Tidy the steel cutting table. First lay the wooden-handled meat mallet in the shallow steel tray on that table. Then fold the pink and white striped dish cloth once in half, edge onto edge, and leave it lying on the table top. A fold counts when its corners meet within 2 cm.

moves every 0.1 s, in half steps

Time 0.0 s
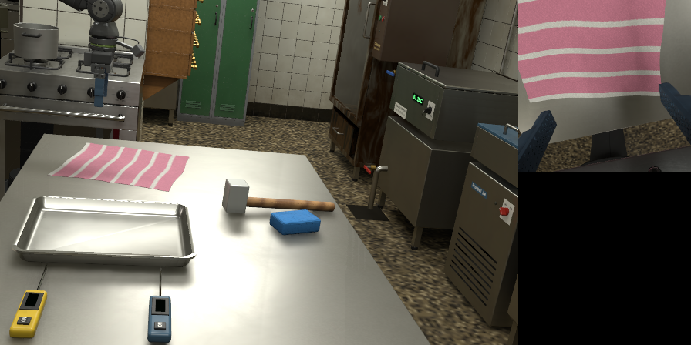C518 R412600663500600500513500401110

hold
R513502491501500497500
R534506479502498495496
R559512462502498490500
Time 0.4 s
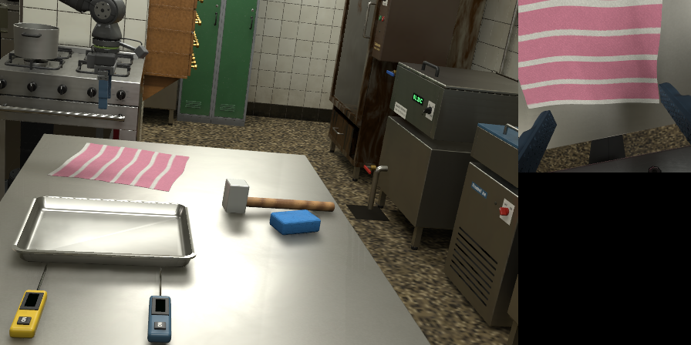C518 R417601660502600501514500401110

R584516448502496486493
R597520439503496483500
R601520437505496482497
R603518434504496480500
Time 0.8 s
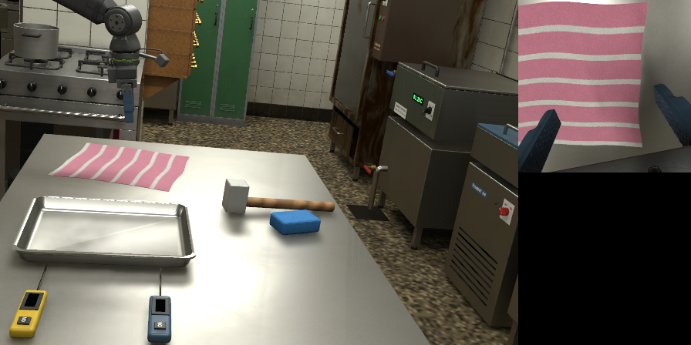C518 R437604648514599504517501401100

R605518433504496480500
R606520435504496480500
R604520435504496480495
R604518435503496479500
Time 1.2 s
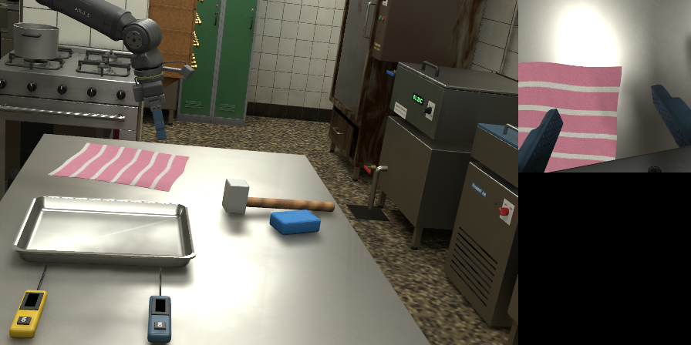C518 R458608634527596507520501402095

R602518436503496479497
R604518435504496480500
R606518435504496480497
R603518434504496480500
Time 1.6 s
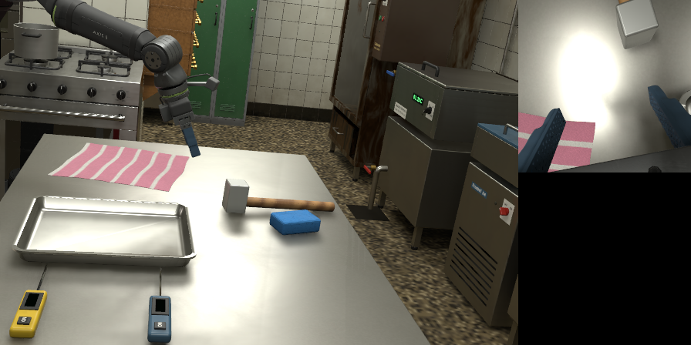C518 R480612620539592510523501403089

R597516439502496481500
R584514448503496483500
R566510461502498486500
R538504477
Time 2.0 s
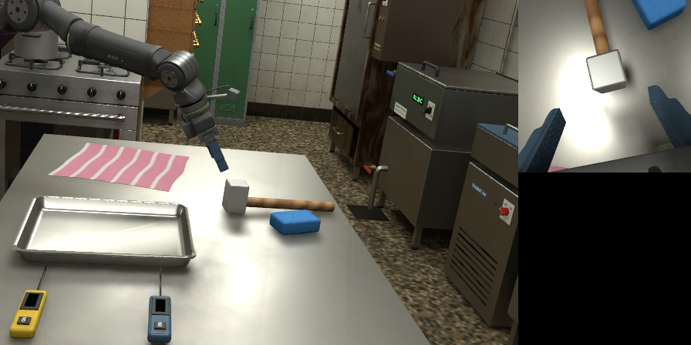C518 R495615610548587513525500403089

R518502491
hold
hold
R503504501
R518524505500498500500
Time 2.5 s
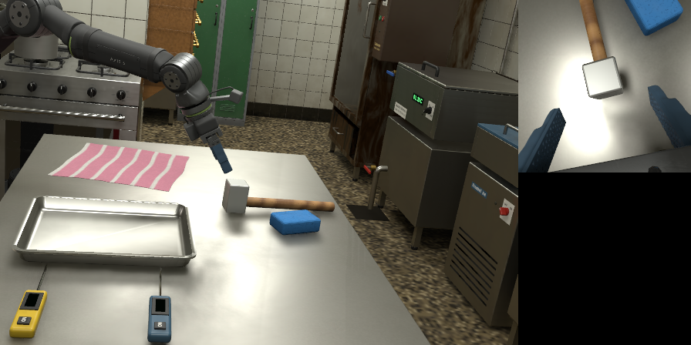C518 R496615609548587512525500403089

R536548509500496500500
R547572515500496500500
R546576513
R539570512
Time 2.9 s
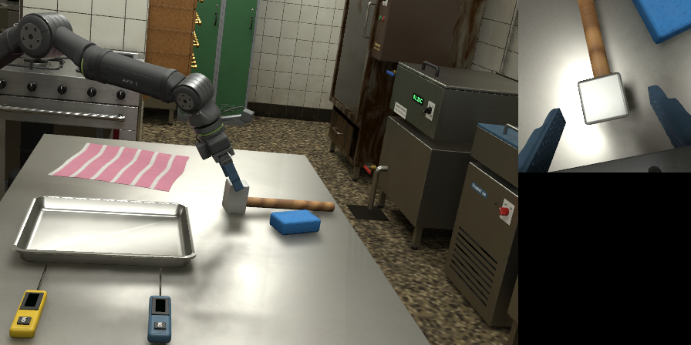C518 R505628612548587514527500404089

R527548509
R513524505
hold
hold
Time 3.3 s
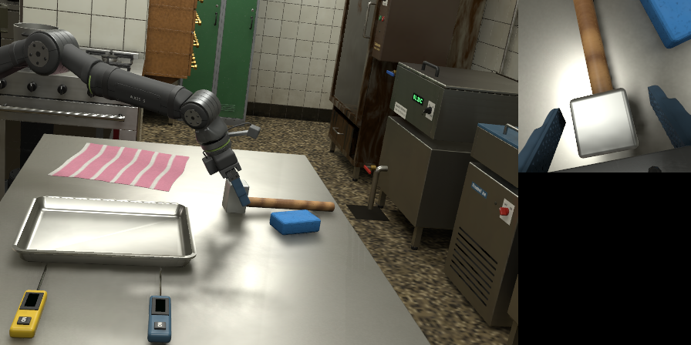C518 R508635613548587514528500404089

R500500500500500500460
R500500500500500500460
R500500500500500500460
R500500500500500500460
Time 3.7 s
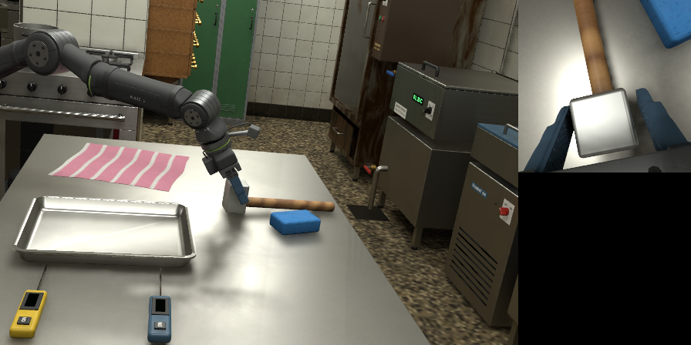C518 R508635613548587514527500404065

R500500500500500500460
R500500500500500500460
R500500500500500500460
R500500500500500500460
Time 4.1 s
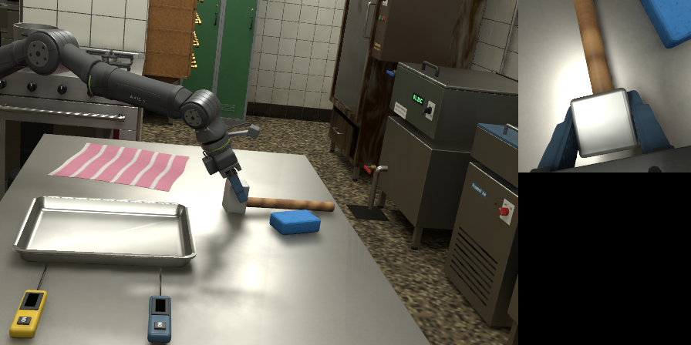C518 R508635613548587514528500404048

R500500500500500500490
R500500500500500500490
R500500500500500500490
hold
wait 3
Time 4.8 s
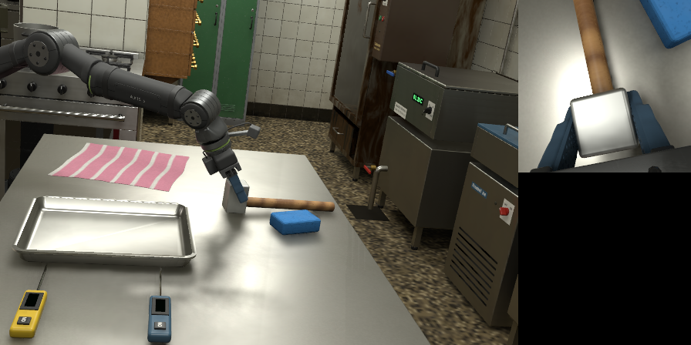C518 R508635613548587514528500404048

R494476501
R486450503
R476420501
R464414495501504497500
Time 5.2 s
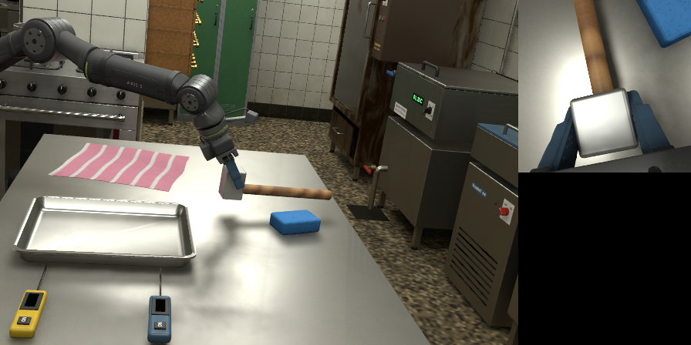C518 R505624613547587513527500404048

R438424474501512497500
R418450456501520497500
R402470441502526499500
R394478434500528500500
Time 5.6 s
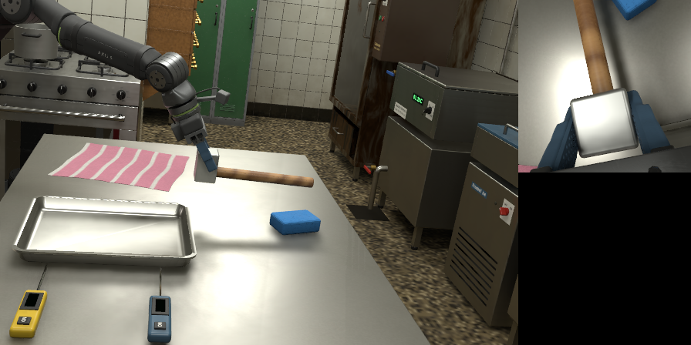C518 R487615603549587506512500401048

R394486434500528500500
R396490433500528500500
R395496431500528500500
R392500430499528498500
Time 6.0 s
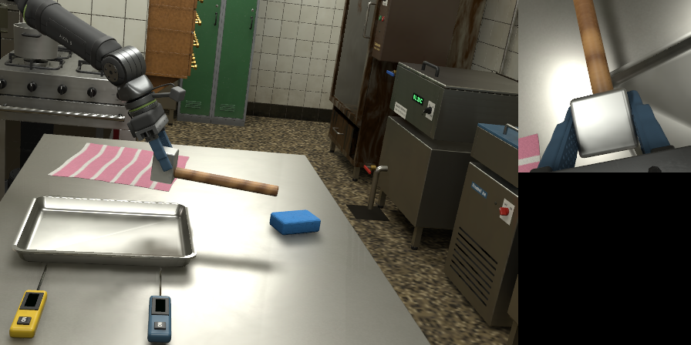C518 R465614590549587496491500400048

R393506432499528498500
R395510431500528500500
R395518431500528500500
R395520431499528498500
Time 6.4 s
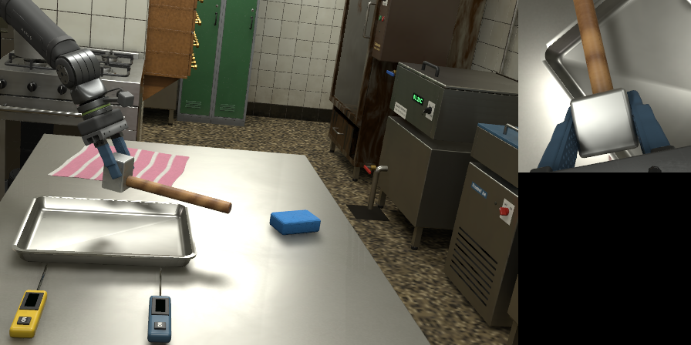C518 R442617576547587485471500404048

R399522436499526498500
R406522439500524500500
R423516451500520500500
R447510466499514498500
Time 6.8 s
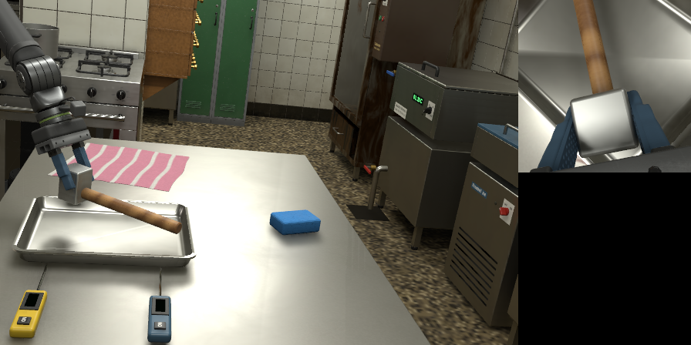C518 R424622565544587478456500410048

R475504481
R492500493
R500496500500500500500
R500496500
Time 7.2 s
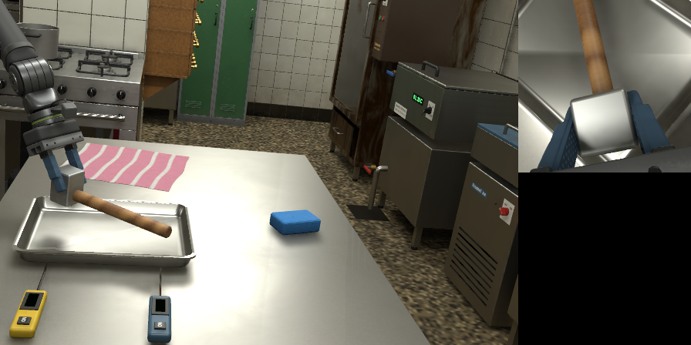C518 R422622563544587477454500411048

R502496499499500498500
R500502500498500496500
R500522500
R500546500
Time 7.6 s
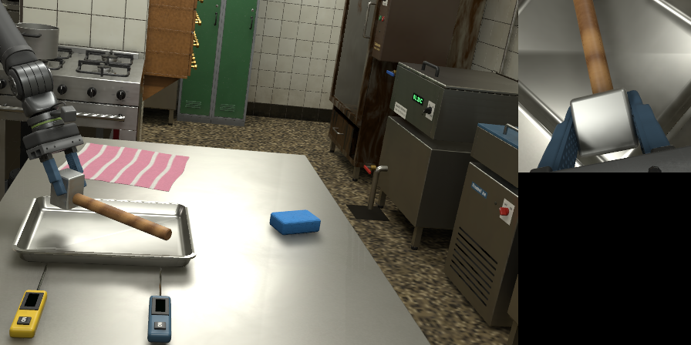C518 R422625563544587477454500411048

R500554500
R500546500500500500526
R500524500
hold
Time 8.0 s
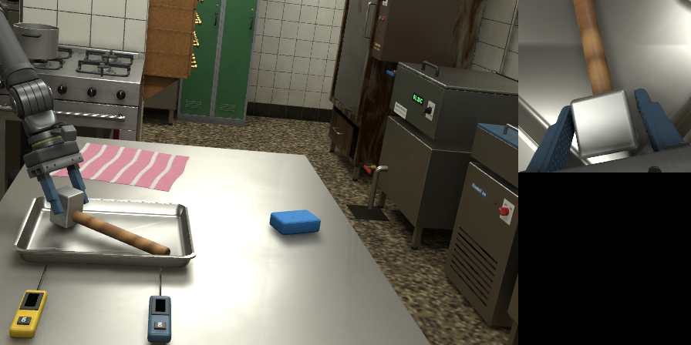C518 R422633563544587477454500411072

hold
hold
hold
R493478504
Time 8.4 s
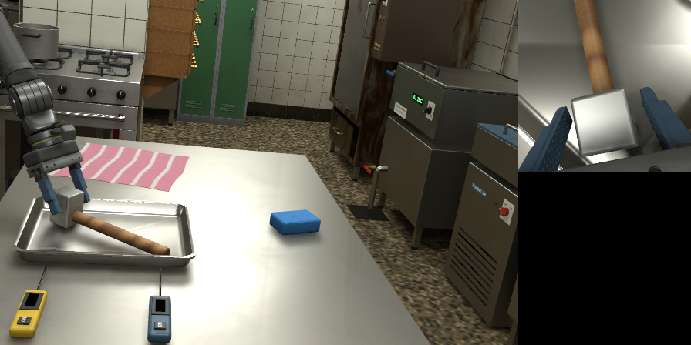C518 R422633563544587477454500411074

R487452511500498500497
R478426528499490503500
R475422550496480506500
R479444579495464512500
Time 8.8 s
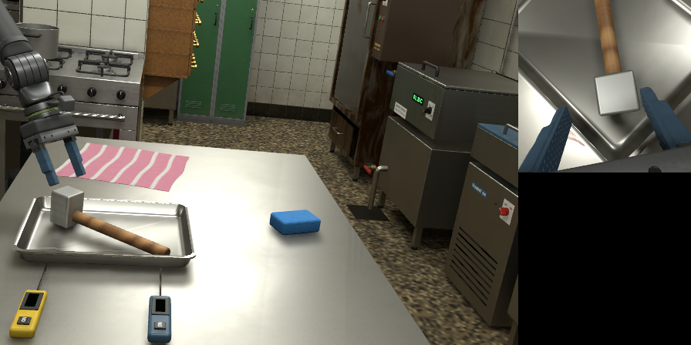C518 R418619571544587480463497407070

R485474605492448515500
R488494615493440517485
R487496618491440518478
R487498620491438518500
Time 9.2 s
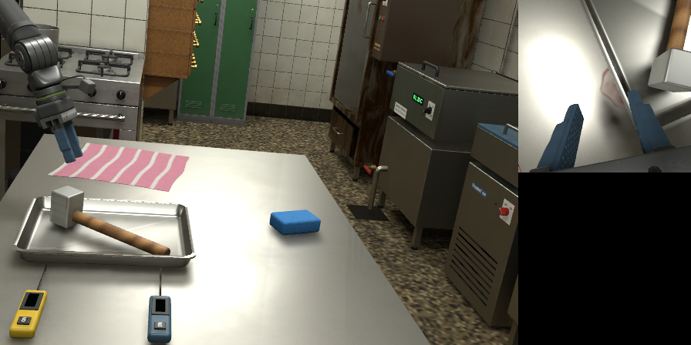C518 R415616594539591491505488401049

R487502618491438518494
R484506617491438518500
R485506614493440517495
R486510616491438518500
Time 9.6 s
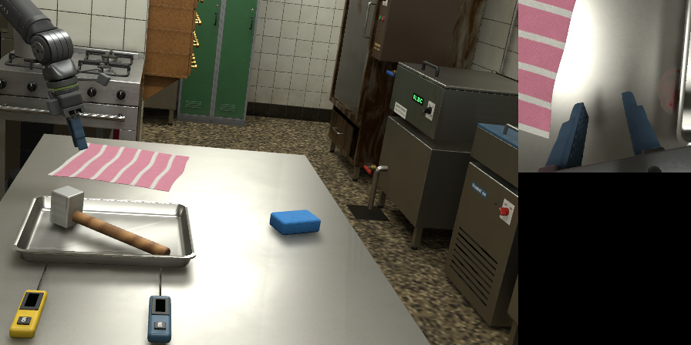C518 R413617616531595499543485411038

R485514614491438518497
R484520617491438518500
R484522613493440517497
R487524613493440517500
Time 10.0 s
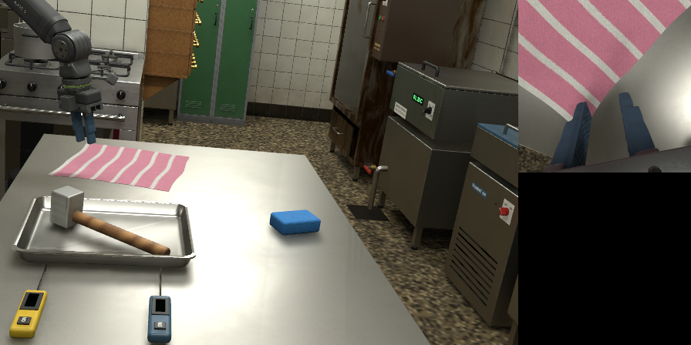C518 R410621642516599504582489444032

R485526610491440518500
R484526608490440516500
R484526604492444515496
R488520584495456513500
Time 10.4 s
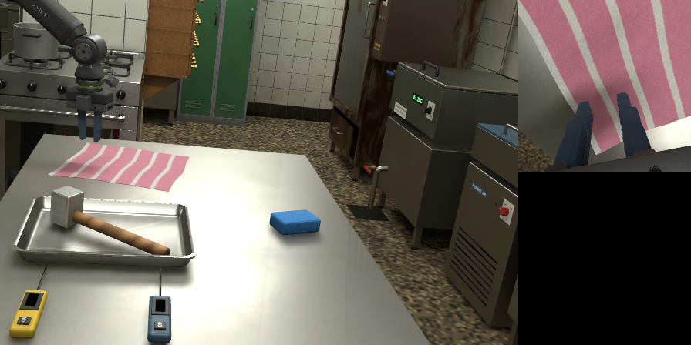C518 R407627665503600501598497483028

R492514557496468511500
R497508530498482505500
R499504512
hold
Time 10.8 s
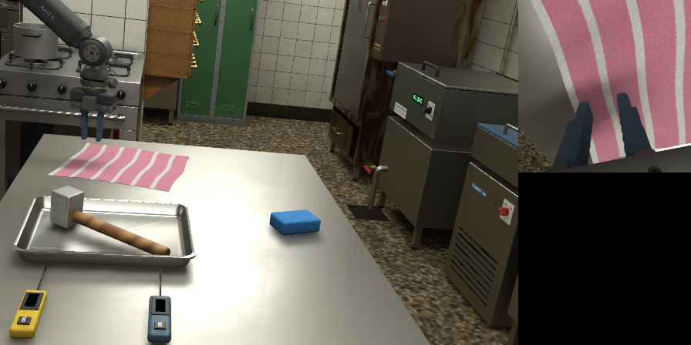C518 R406628670500600500600500494028

hold
R500522500
R499546503
R499562503
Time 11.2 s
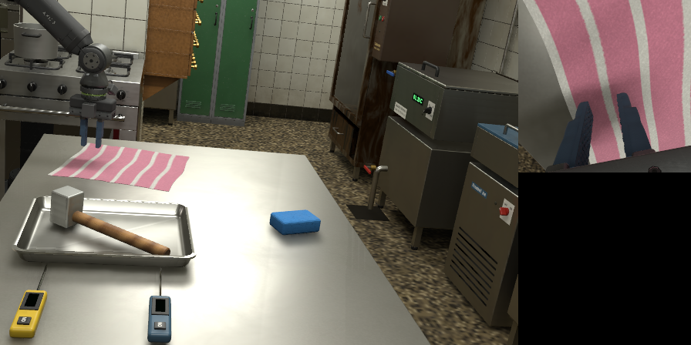C518 R406634671500600500600500494028

R499562503
R499552503
R499536503500500500493
R503516501
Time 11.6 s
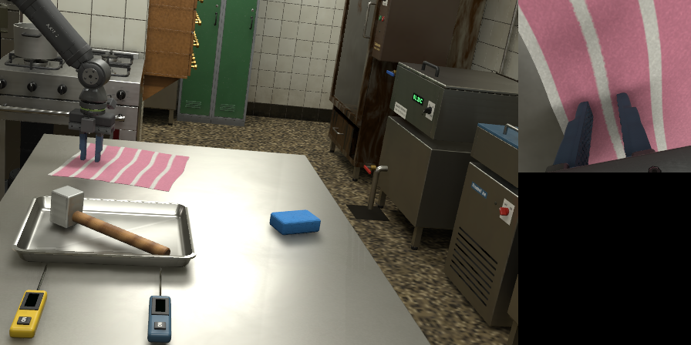C518 R406643671500600500600500494028

R506510499500500500490
R508510498500500500490
R506510499500500500491
R508510498
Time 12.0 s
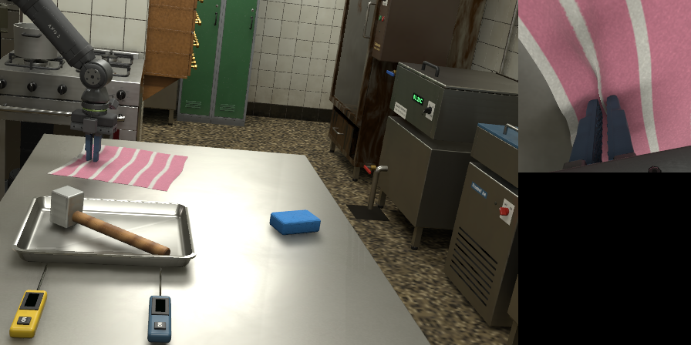C518 R407643671500600500600500494008

R508510498500500500495
R509510500
R507510501
hold
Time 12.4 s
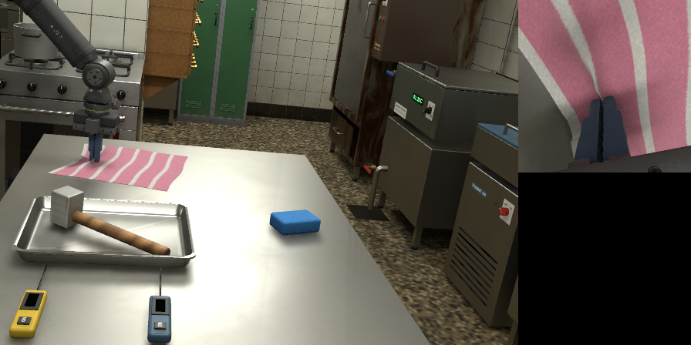C518 R409643671500600500600500494002

R502510499
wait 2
R513486498
R528464498
R541444498
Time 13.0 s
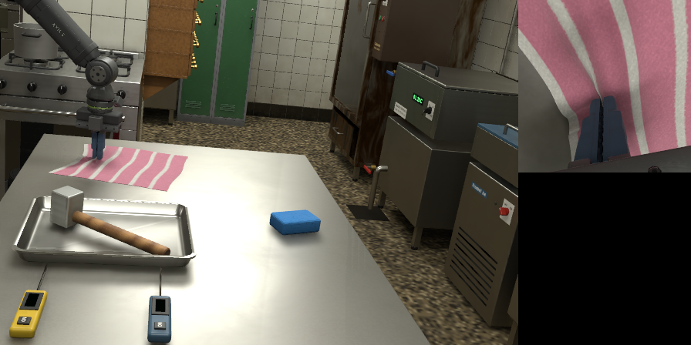C518 R412640670500600500600500494002

R547436497
R558440496
R569452495
R578472495
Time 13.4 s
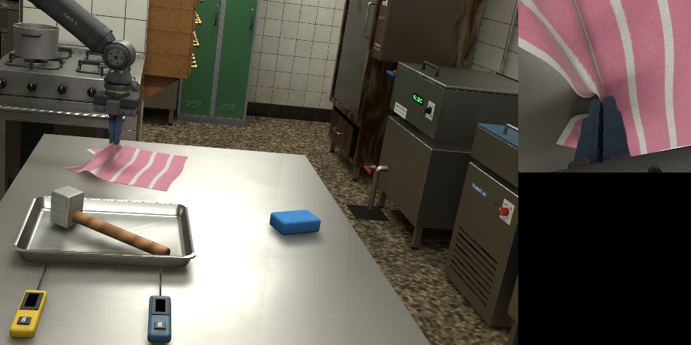C518 R423628670500600500600500494002

R580492494
R580516494
R575534494
R564546495
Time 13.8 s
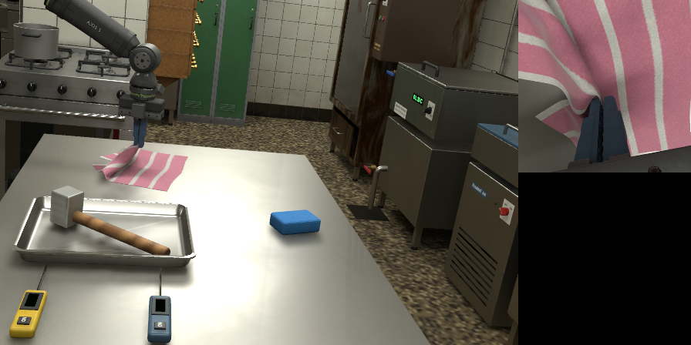C518 R438629668499600500600501494002

R554550496
R543546497
R534538497499500498526
R519522497
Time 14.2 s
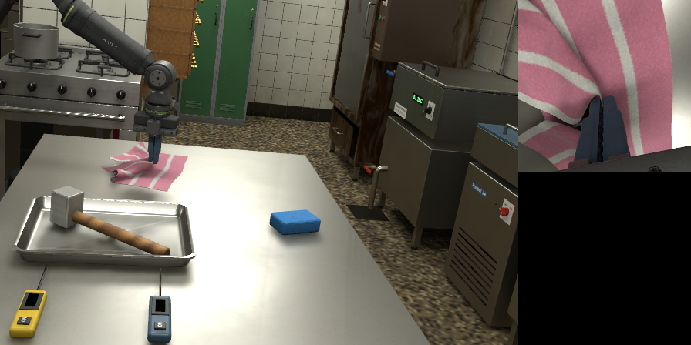C518 R449639667500600500600500494002

hold
hold
hold
hold
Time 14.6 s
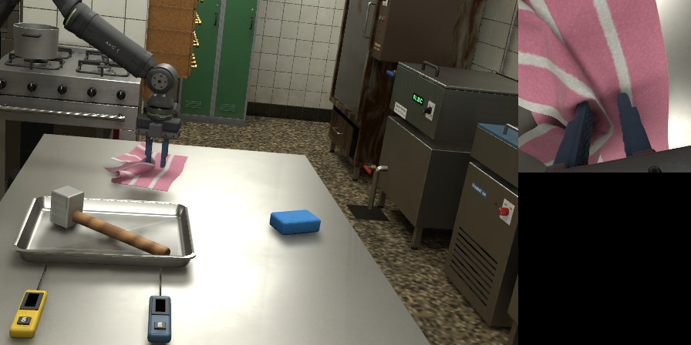C518 R450640667500600500600500494028

hold
hold
R498472501
R489444505500498500500
R453442518500488500497
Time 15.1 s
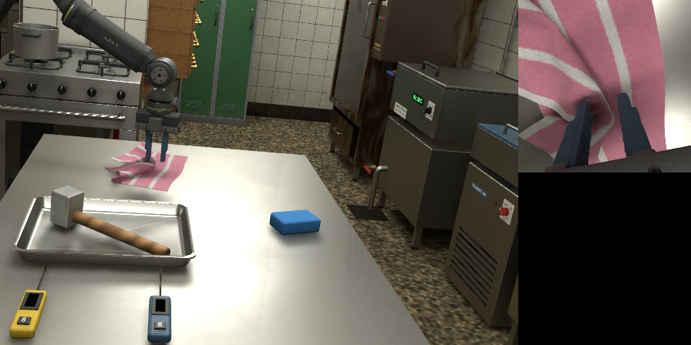C518 R449634668500600500600500494028

R414462533501480502496
R388480544500474500500
R384494546500474500500
R405498538501478502500
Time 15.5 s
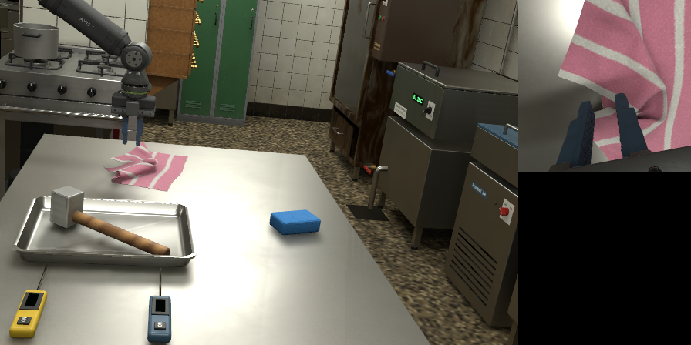C518 R429629676501600500599499510024

R431500527501484502500
R464500513501490502500
R487500506
hold
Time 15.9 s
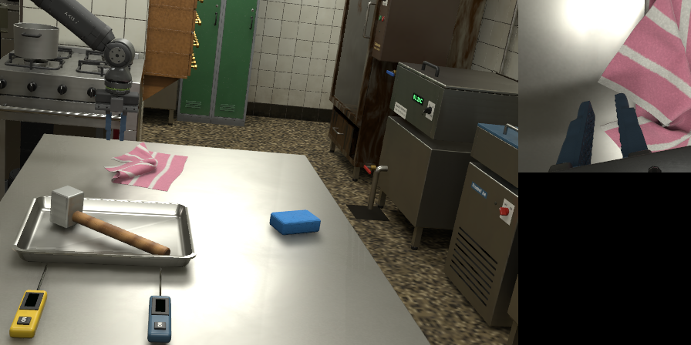C518 R420629679500600500598500518024

hold
R496520502499500498500
R494542505
R494556505
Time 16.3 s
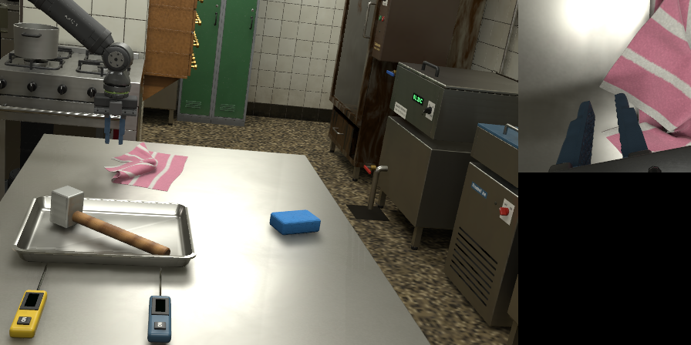C518 R419633680501600500598499519024

R497556504502500499500
R498548501
R500532500499500498493
R504516500
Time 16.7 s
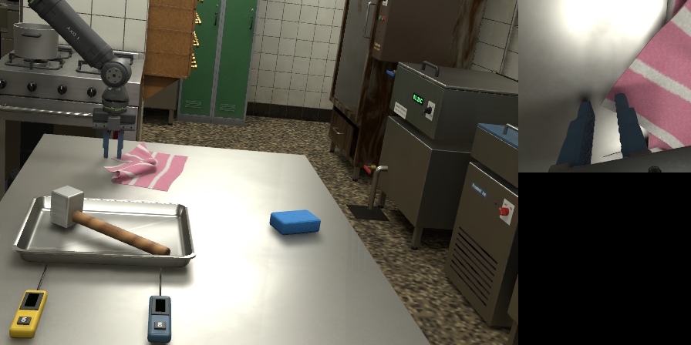C518 R419643680501600500598499519024

R505504502500500500488
R507504501
R507504501500500500484
R505504502
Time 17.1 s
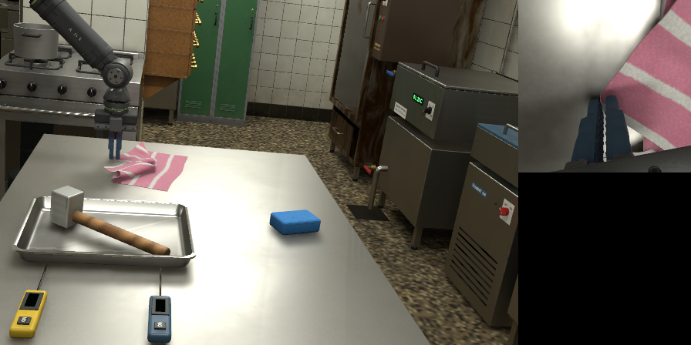C518 R420643681502600500598498519005

R505504502500500500495
R505504502
R504504500
hold
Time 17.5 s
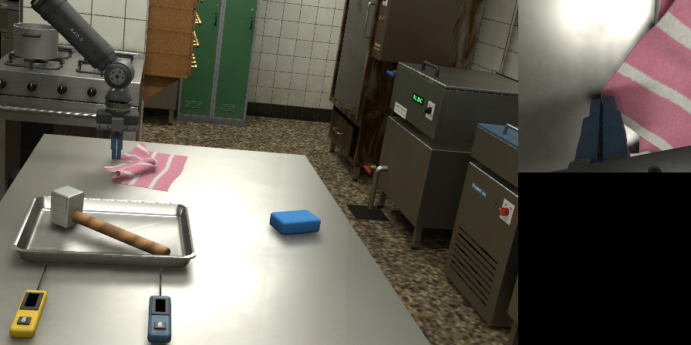C518 R421643681502600500598498519001

hold
hold
R513482505498494505500
R529458513495488509500
R552436524492480515500
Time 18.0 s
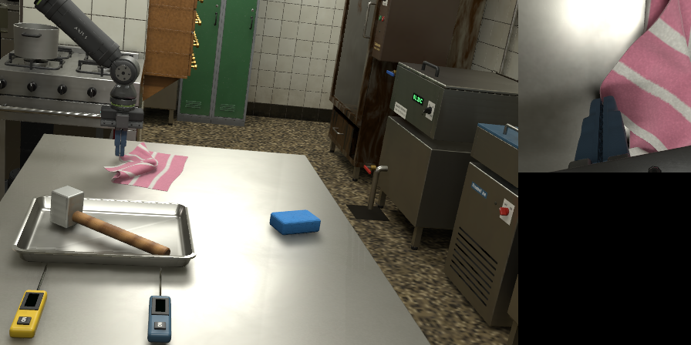C518 R424639682499600499597501523001

R564432531488472521500
R581444538486464527500
R591464540483460528500
R594490543484460530500
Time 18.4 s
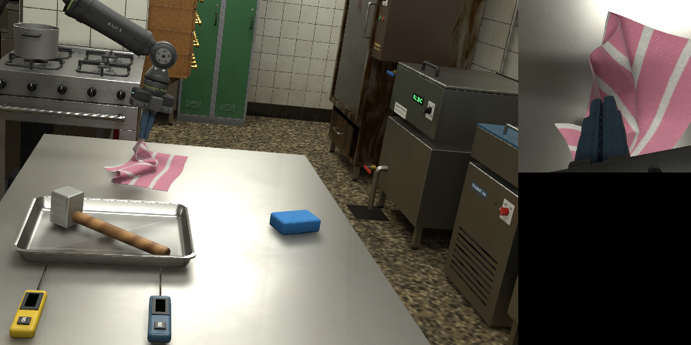C518 R440627689483598487588521543001

R595510545484460530500
R586528540486466525500
R576538536487472520500
R561540528491480513500
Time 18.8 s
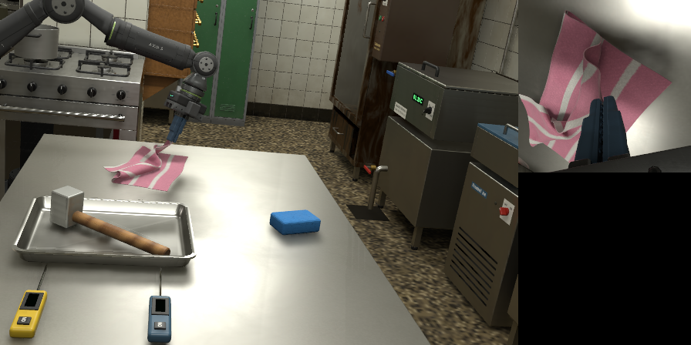C518 R456630696472592474571539558001

R554542525494486510500
R545538520496490506500
R537534517496492506515
R522518509
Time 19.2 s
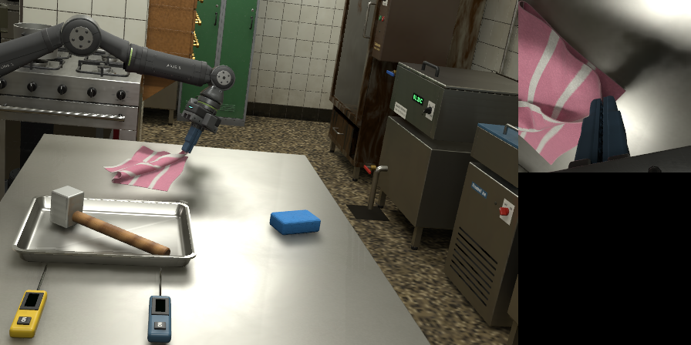C518 R467639702468589467562546563001

R508510503
hold
hold
hold
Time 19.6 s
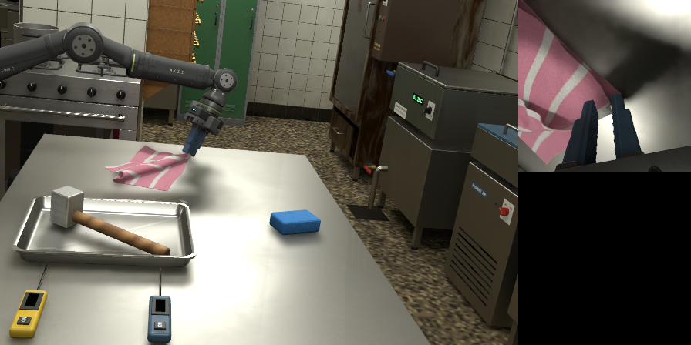C518 R468640702467588466561547564016

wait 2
R501478502501504497500
R497454499502510495500
R473440477505524487500
R446448453506538481503
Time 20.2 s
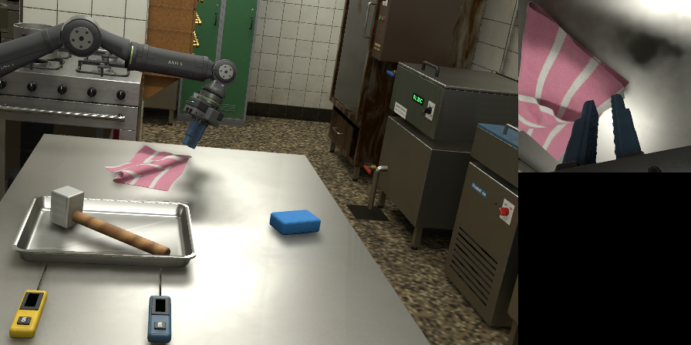C518 R467633701469590470568543559016

R423462433509546478500
R416488428509548478505
R410498422508548476500
R407502419508550476503
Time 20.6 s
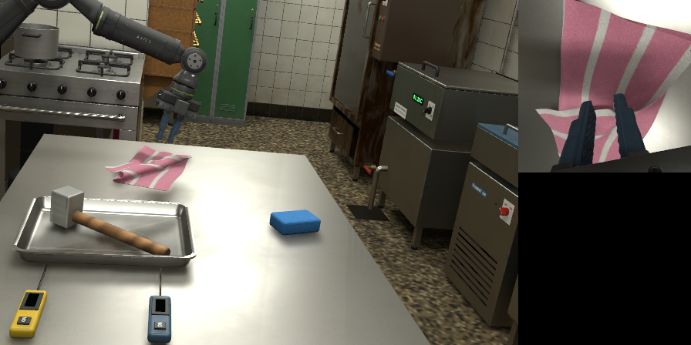C518 R449628686477596484590527534021

R409504420509548478500
R409502420507548479500
R414502424507546479500
R418502424507544479504
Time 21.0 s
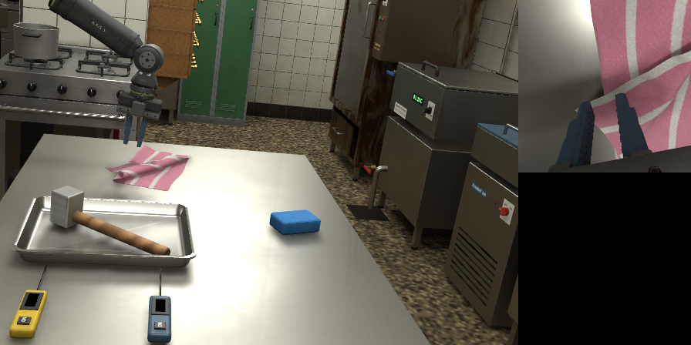C518 R431629670491599496600509501024

R434502439505536482500
R452500457503526487500
R476500478502514495500
R491500491
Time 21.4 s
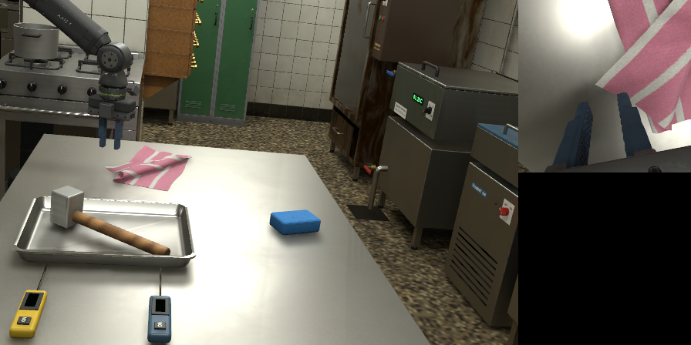C518 R420629660500600500598500481028

hold
hold
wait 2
R497520504499500498500
R496542506499502498500
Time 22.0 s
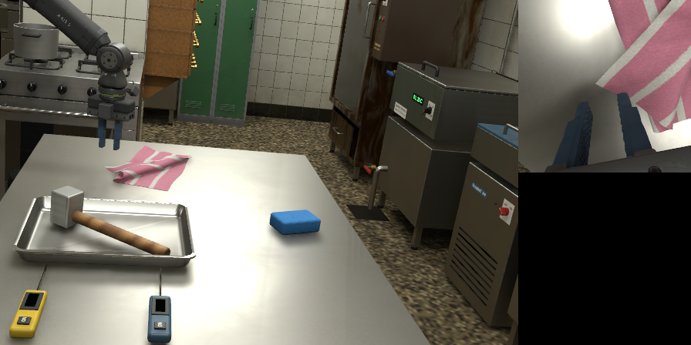C518 R420630660501600500598499481028

R495556504
R496558502500502500500
R498544501
R500532500501500497493
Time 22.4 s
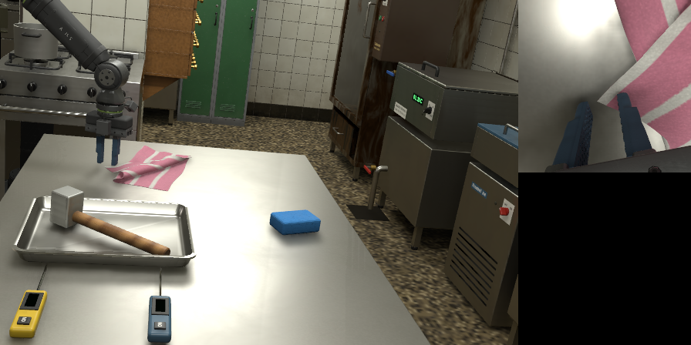C518 R419641661501600500598499480028

R503516501
R506506499500500500485
R508504498
R508504498500500500480
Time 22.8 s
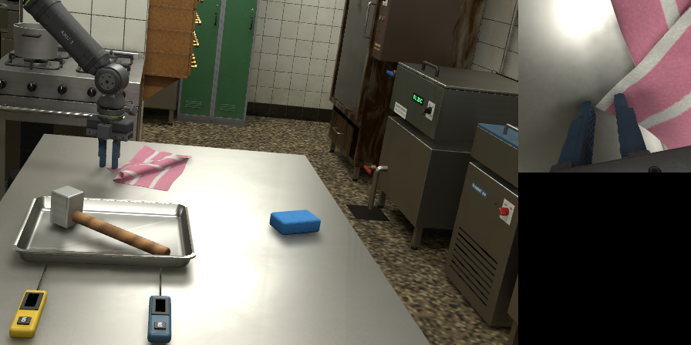C518 R421643661502600500598498480013

R506504499
R506504499501500502495
R508504498
R508504498
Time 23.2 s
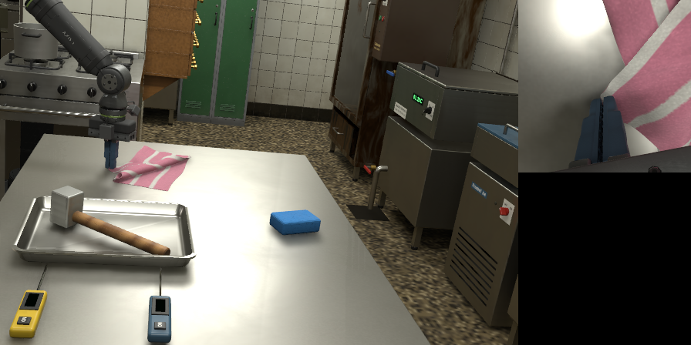C518 R422643660501600500598499480001

hold
hold
hold
R510482493502508504500
R523460484504514509500
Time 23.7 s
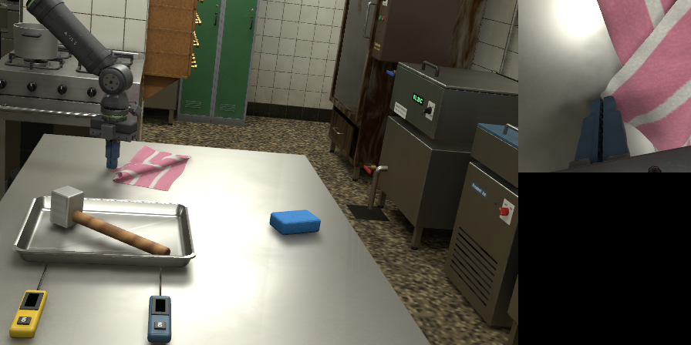C518 R423642660500600500598500478001

R542438473510524515500
R558432463513532522500
R568444453518540527500
R579462448519546531500
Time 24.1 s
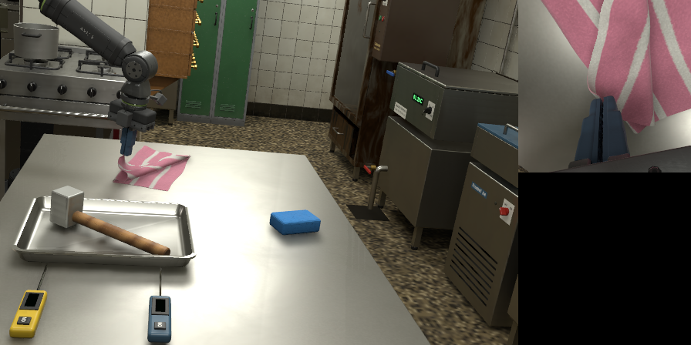C518 R434629653487599511590516459001

R583488446519548531500
R584510445519548531500
R573528453515540526500
R566538457513532522500
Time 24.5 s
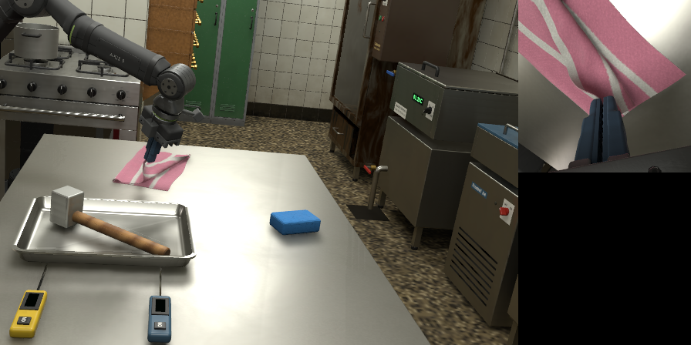C518 R451629641474592530566539437001

R555540466510522515500
R547542468507516510500
R538538477505512506500
R531534478504510505515
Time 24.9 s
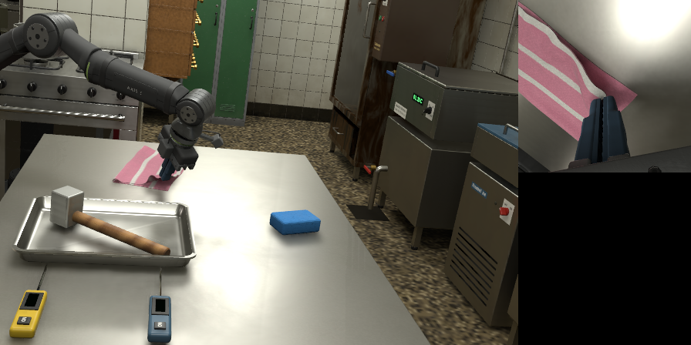C518 R461638635470587538554549431001

R519518489502506504500
hold
hold
hold
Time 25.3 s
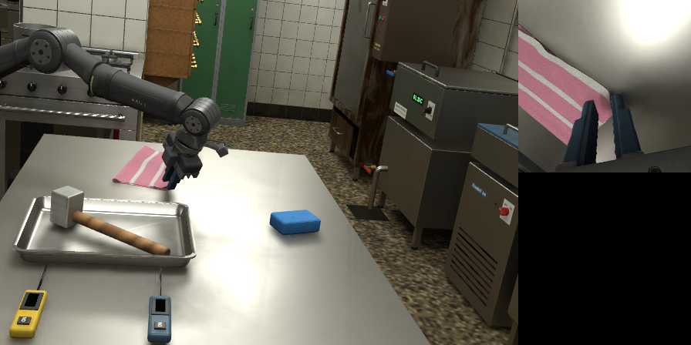C518 R463640633470587540551550430016

R500502500
hold
hold
hold
R503474492496500497504
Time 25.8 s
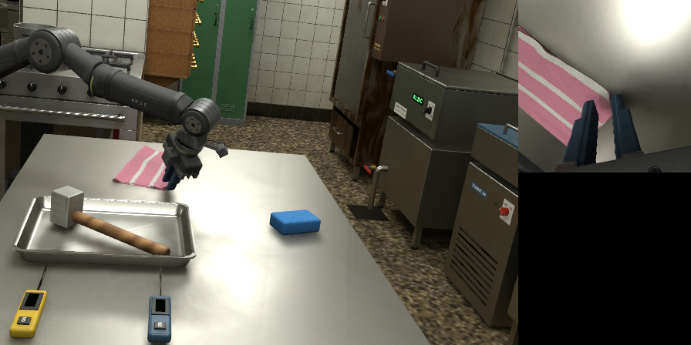C518 R463640633470587540551550430016

R506444486492500493524
R499414485482500486500
R489406492475500481534
R485410496474500479500
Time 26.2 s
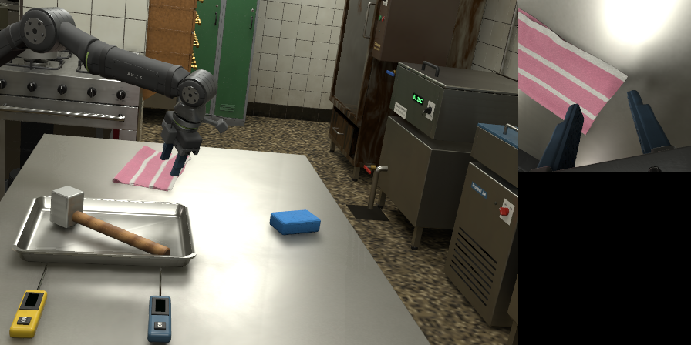C518 R462625631478593530555537425050

R489436496480500486500
R496464497489500492500
hold
hold
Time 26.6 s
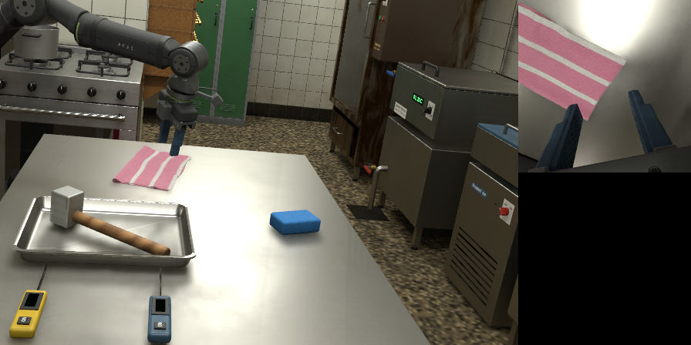C518 R461616630485597521557526422050

hold
R500500500
R499500503500498500496
R499502521499488498500
R501506542498472496489
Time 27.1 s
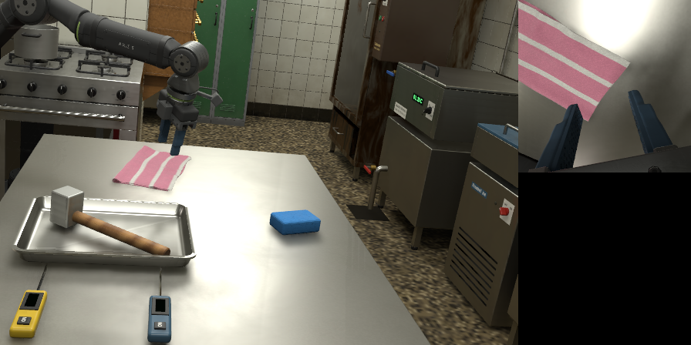C518 R461616633485597520562525426046

R502508568498456492500
R500510582499446489493
R501512593498442487500
R501516593498440487493
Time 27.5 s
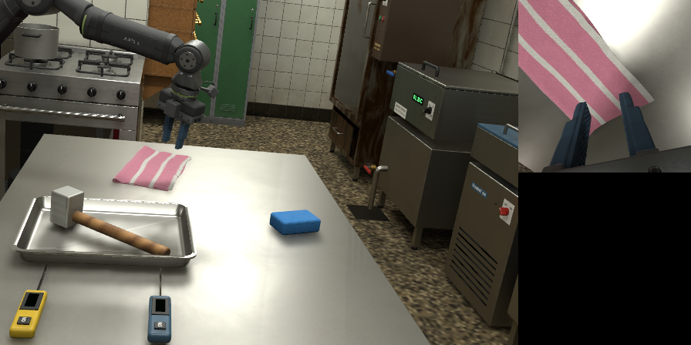C518 R462618648485598514585520450032

R503516592497440490500
R502520595497438490494
R504524594498438487500
R501526593498440487493
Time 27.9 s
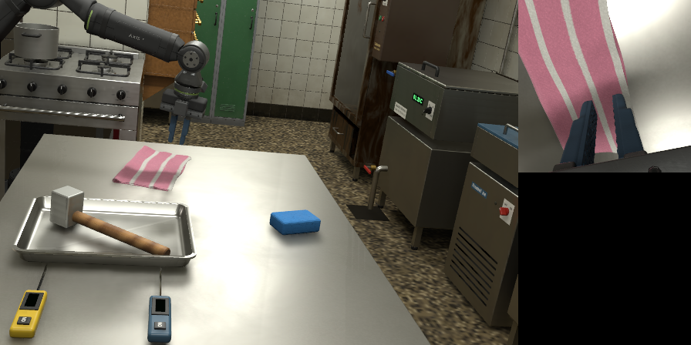C518 R462622667489599506599512492019

R504532594499440489500
R504534594499440489496
R505536591499440489500
R503534588499444489500
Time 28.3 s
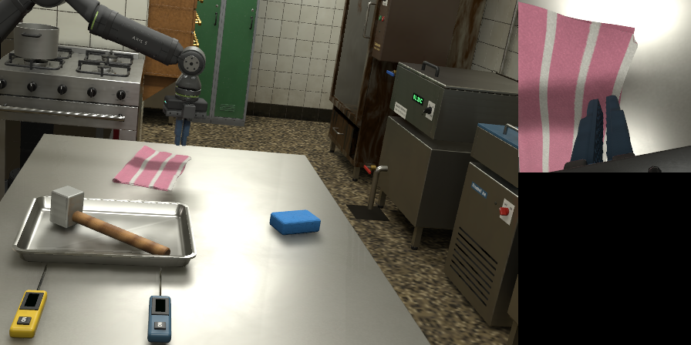C518 R463630689496600501592504539006

R502530572500456491500
R502522555498468492500
R502512526500482496500
R501504511501492497503
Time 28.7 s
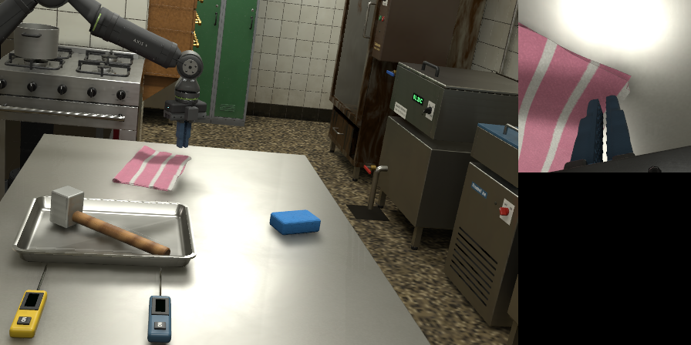C518 R464634699500600500582500558006

R499500498500500500503
R500500500500502500503
R500500500500502500503
R500500500500500500503
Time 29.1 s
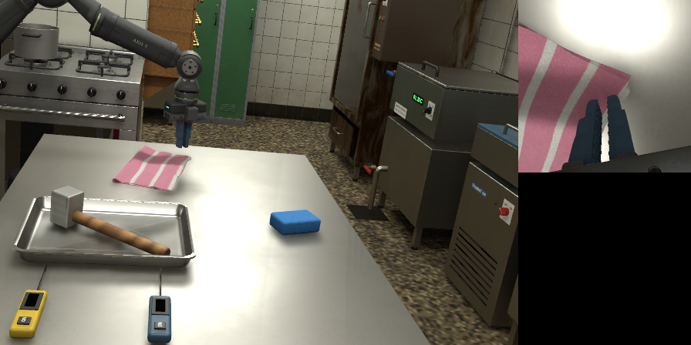C518 R464634699500600500582500557009

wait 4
R500500500500500500503
R500500500500500500503
R500500500500500500503
R500500500500500500503
R500502500500500500503
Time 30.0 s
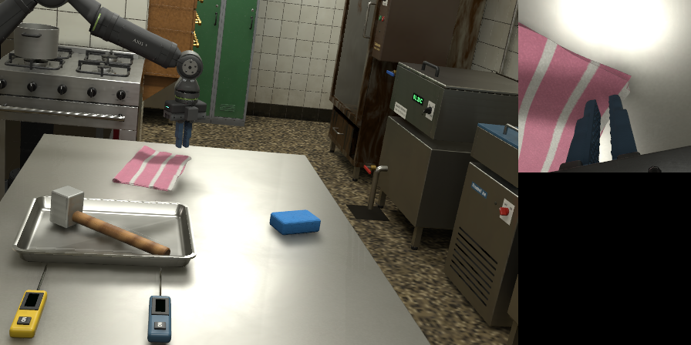C518 R464634699500600500582500557012

R500518500500500500495
R503534501
R506540504
R510532506
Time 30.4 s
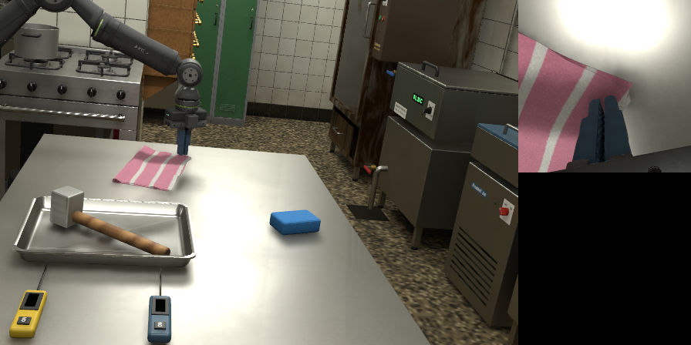C518 R465641699500600500582500557004

R514520511
R518506514
R518500514
R515500513
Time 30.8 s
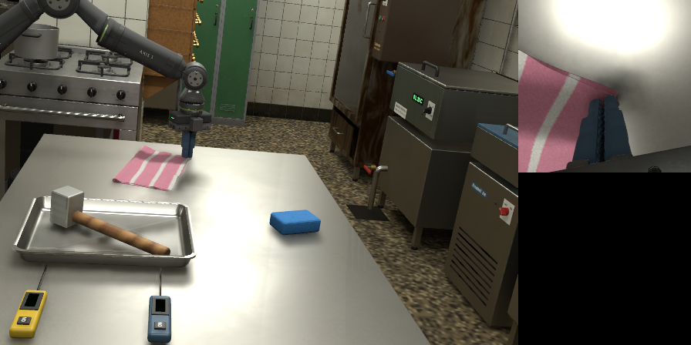C518 R468642702500600500582500557004

R511504508
R504504505
R501506502
hold
R500504500
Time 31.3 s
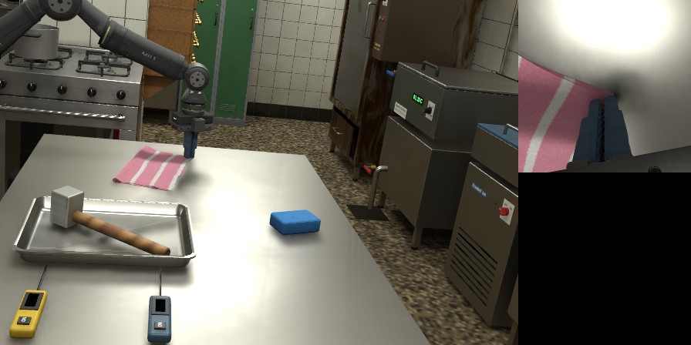C518 R469643702500600500582500557004

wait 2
R500474500
R496442497500500500526
R487418491
R476416483500500500540
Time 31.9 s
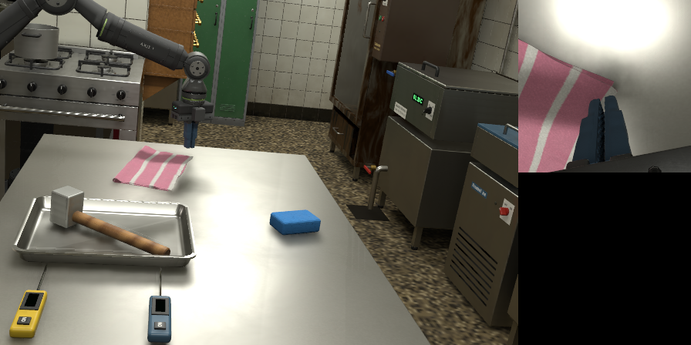C518 R468633702500600500582500557008

R472424478500500500540
R475442481501500502521
R484470490
R494488496
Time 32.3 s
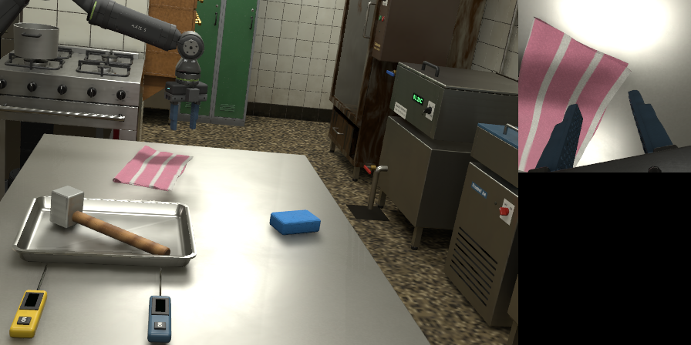C518 R463620698500600500582500557050

hold
hold
hold
hold
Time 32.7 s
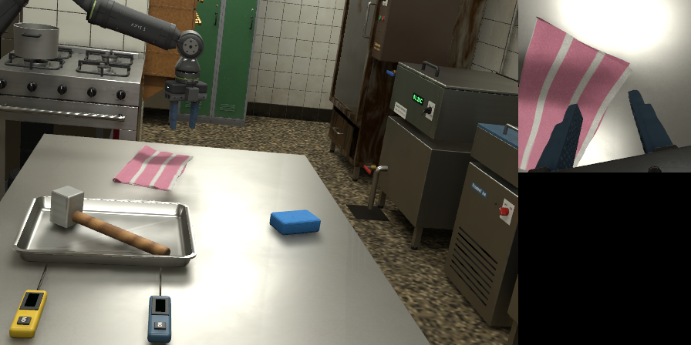C518 R463620698500600500582500557050

hold
hold
hold
hold
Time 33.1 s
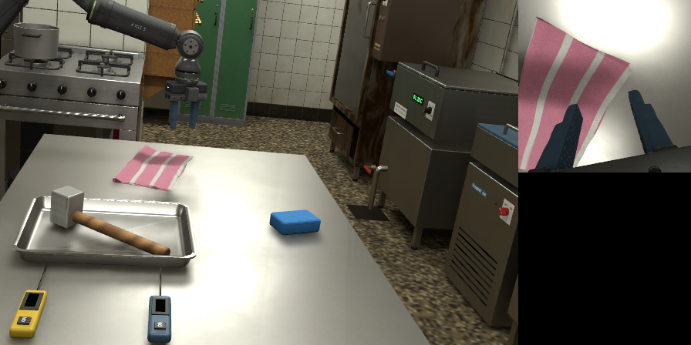C518 R463620698500600500582500557050

done
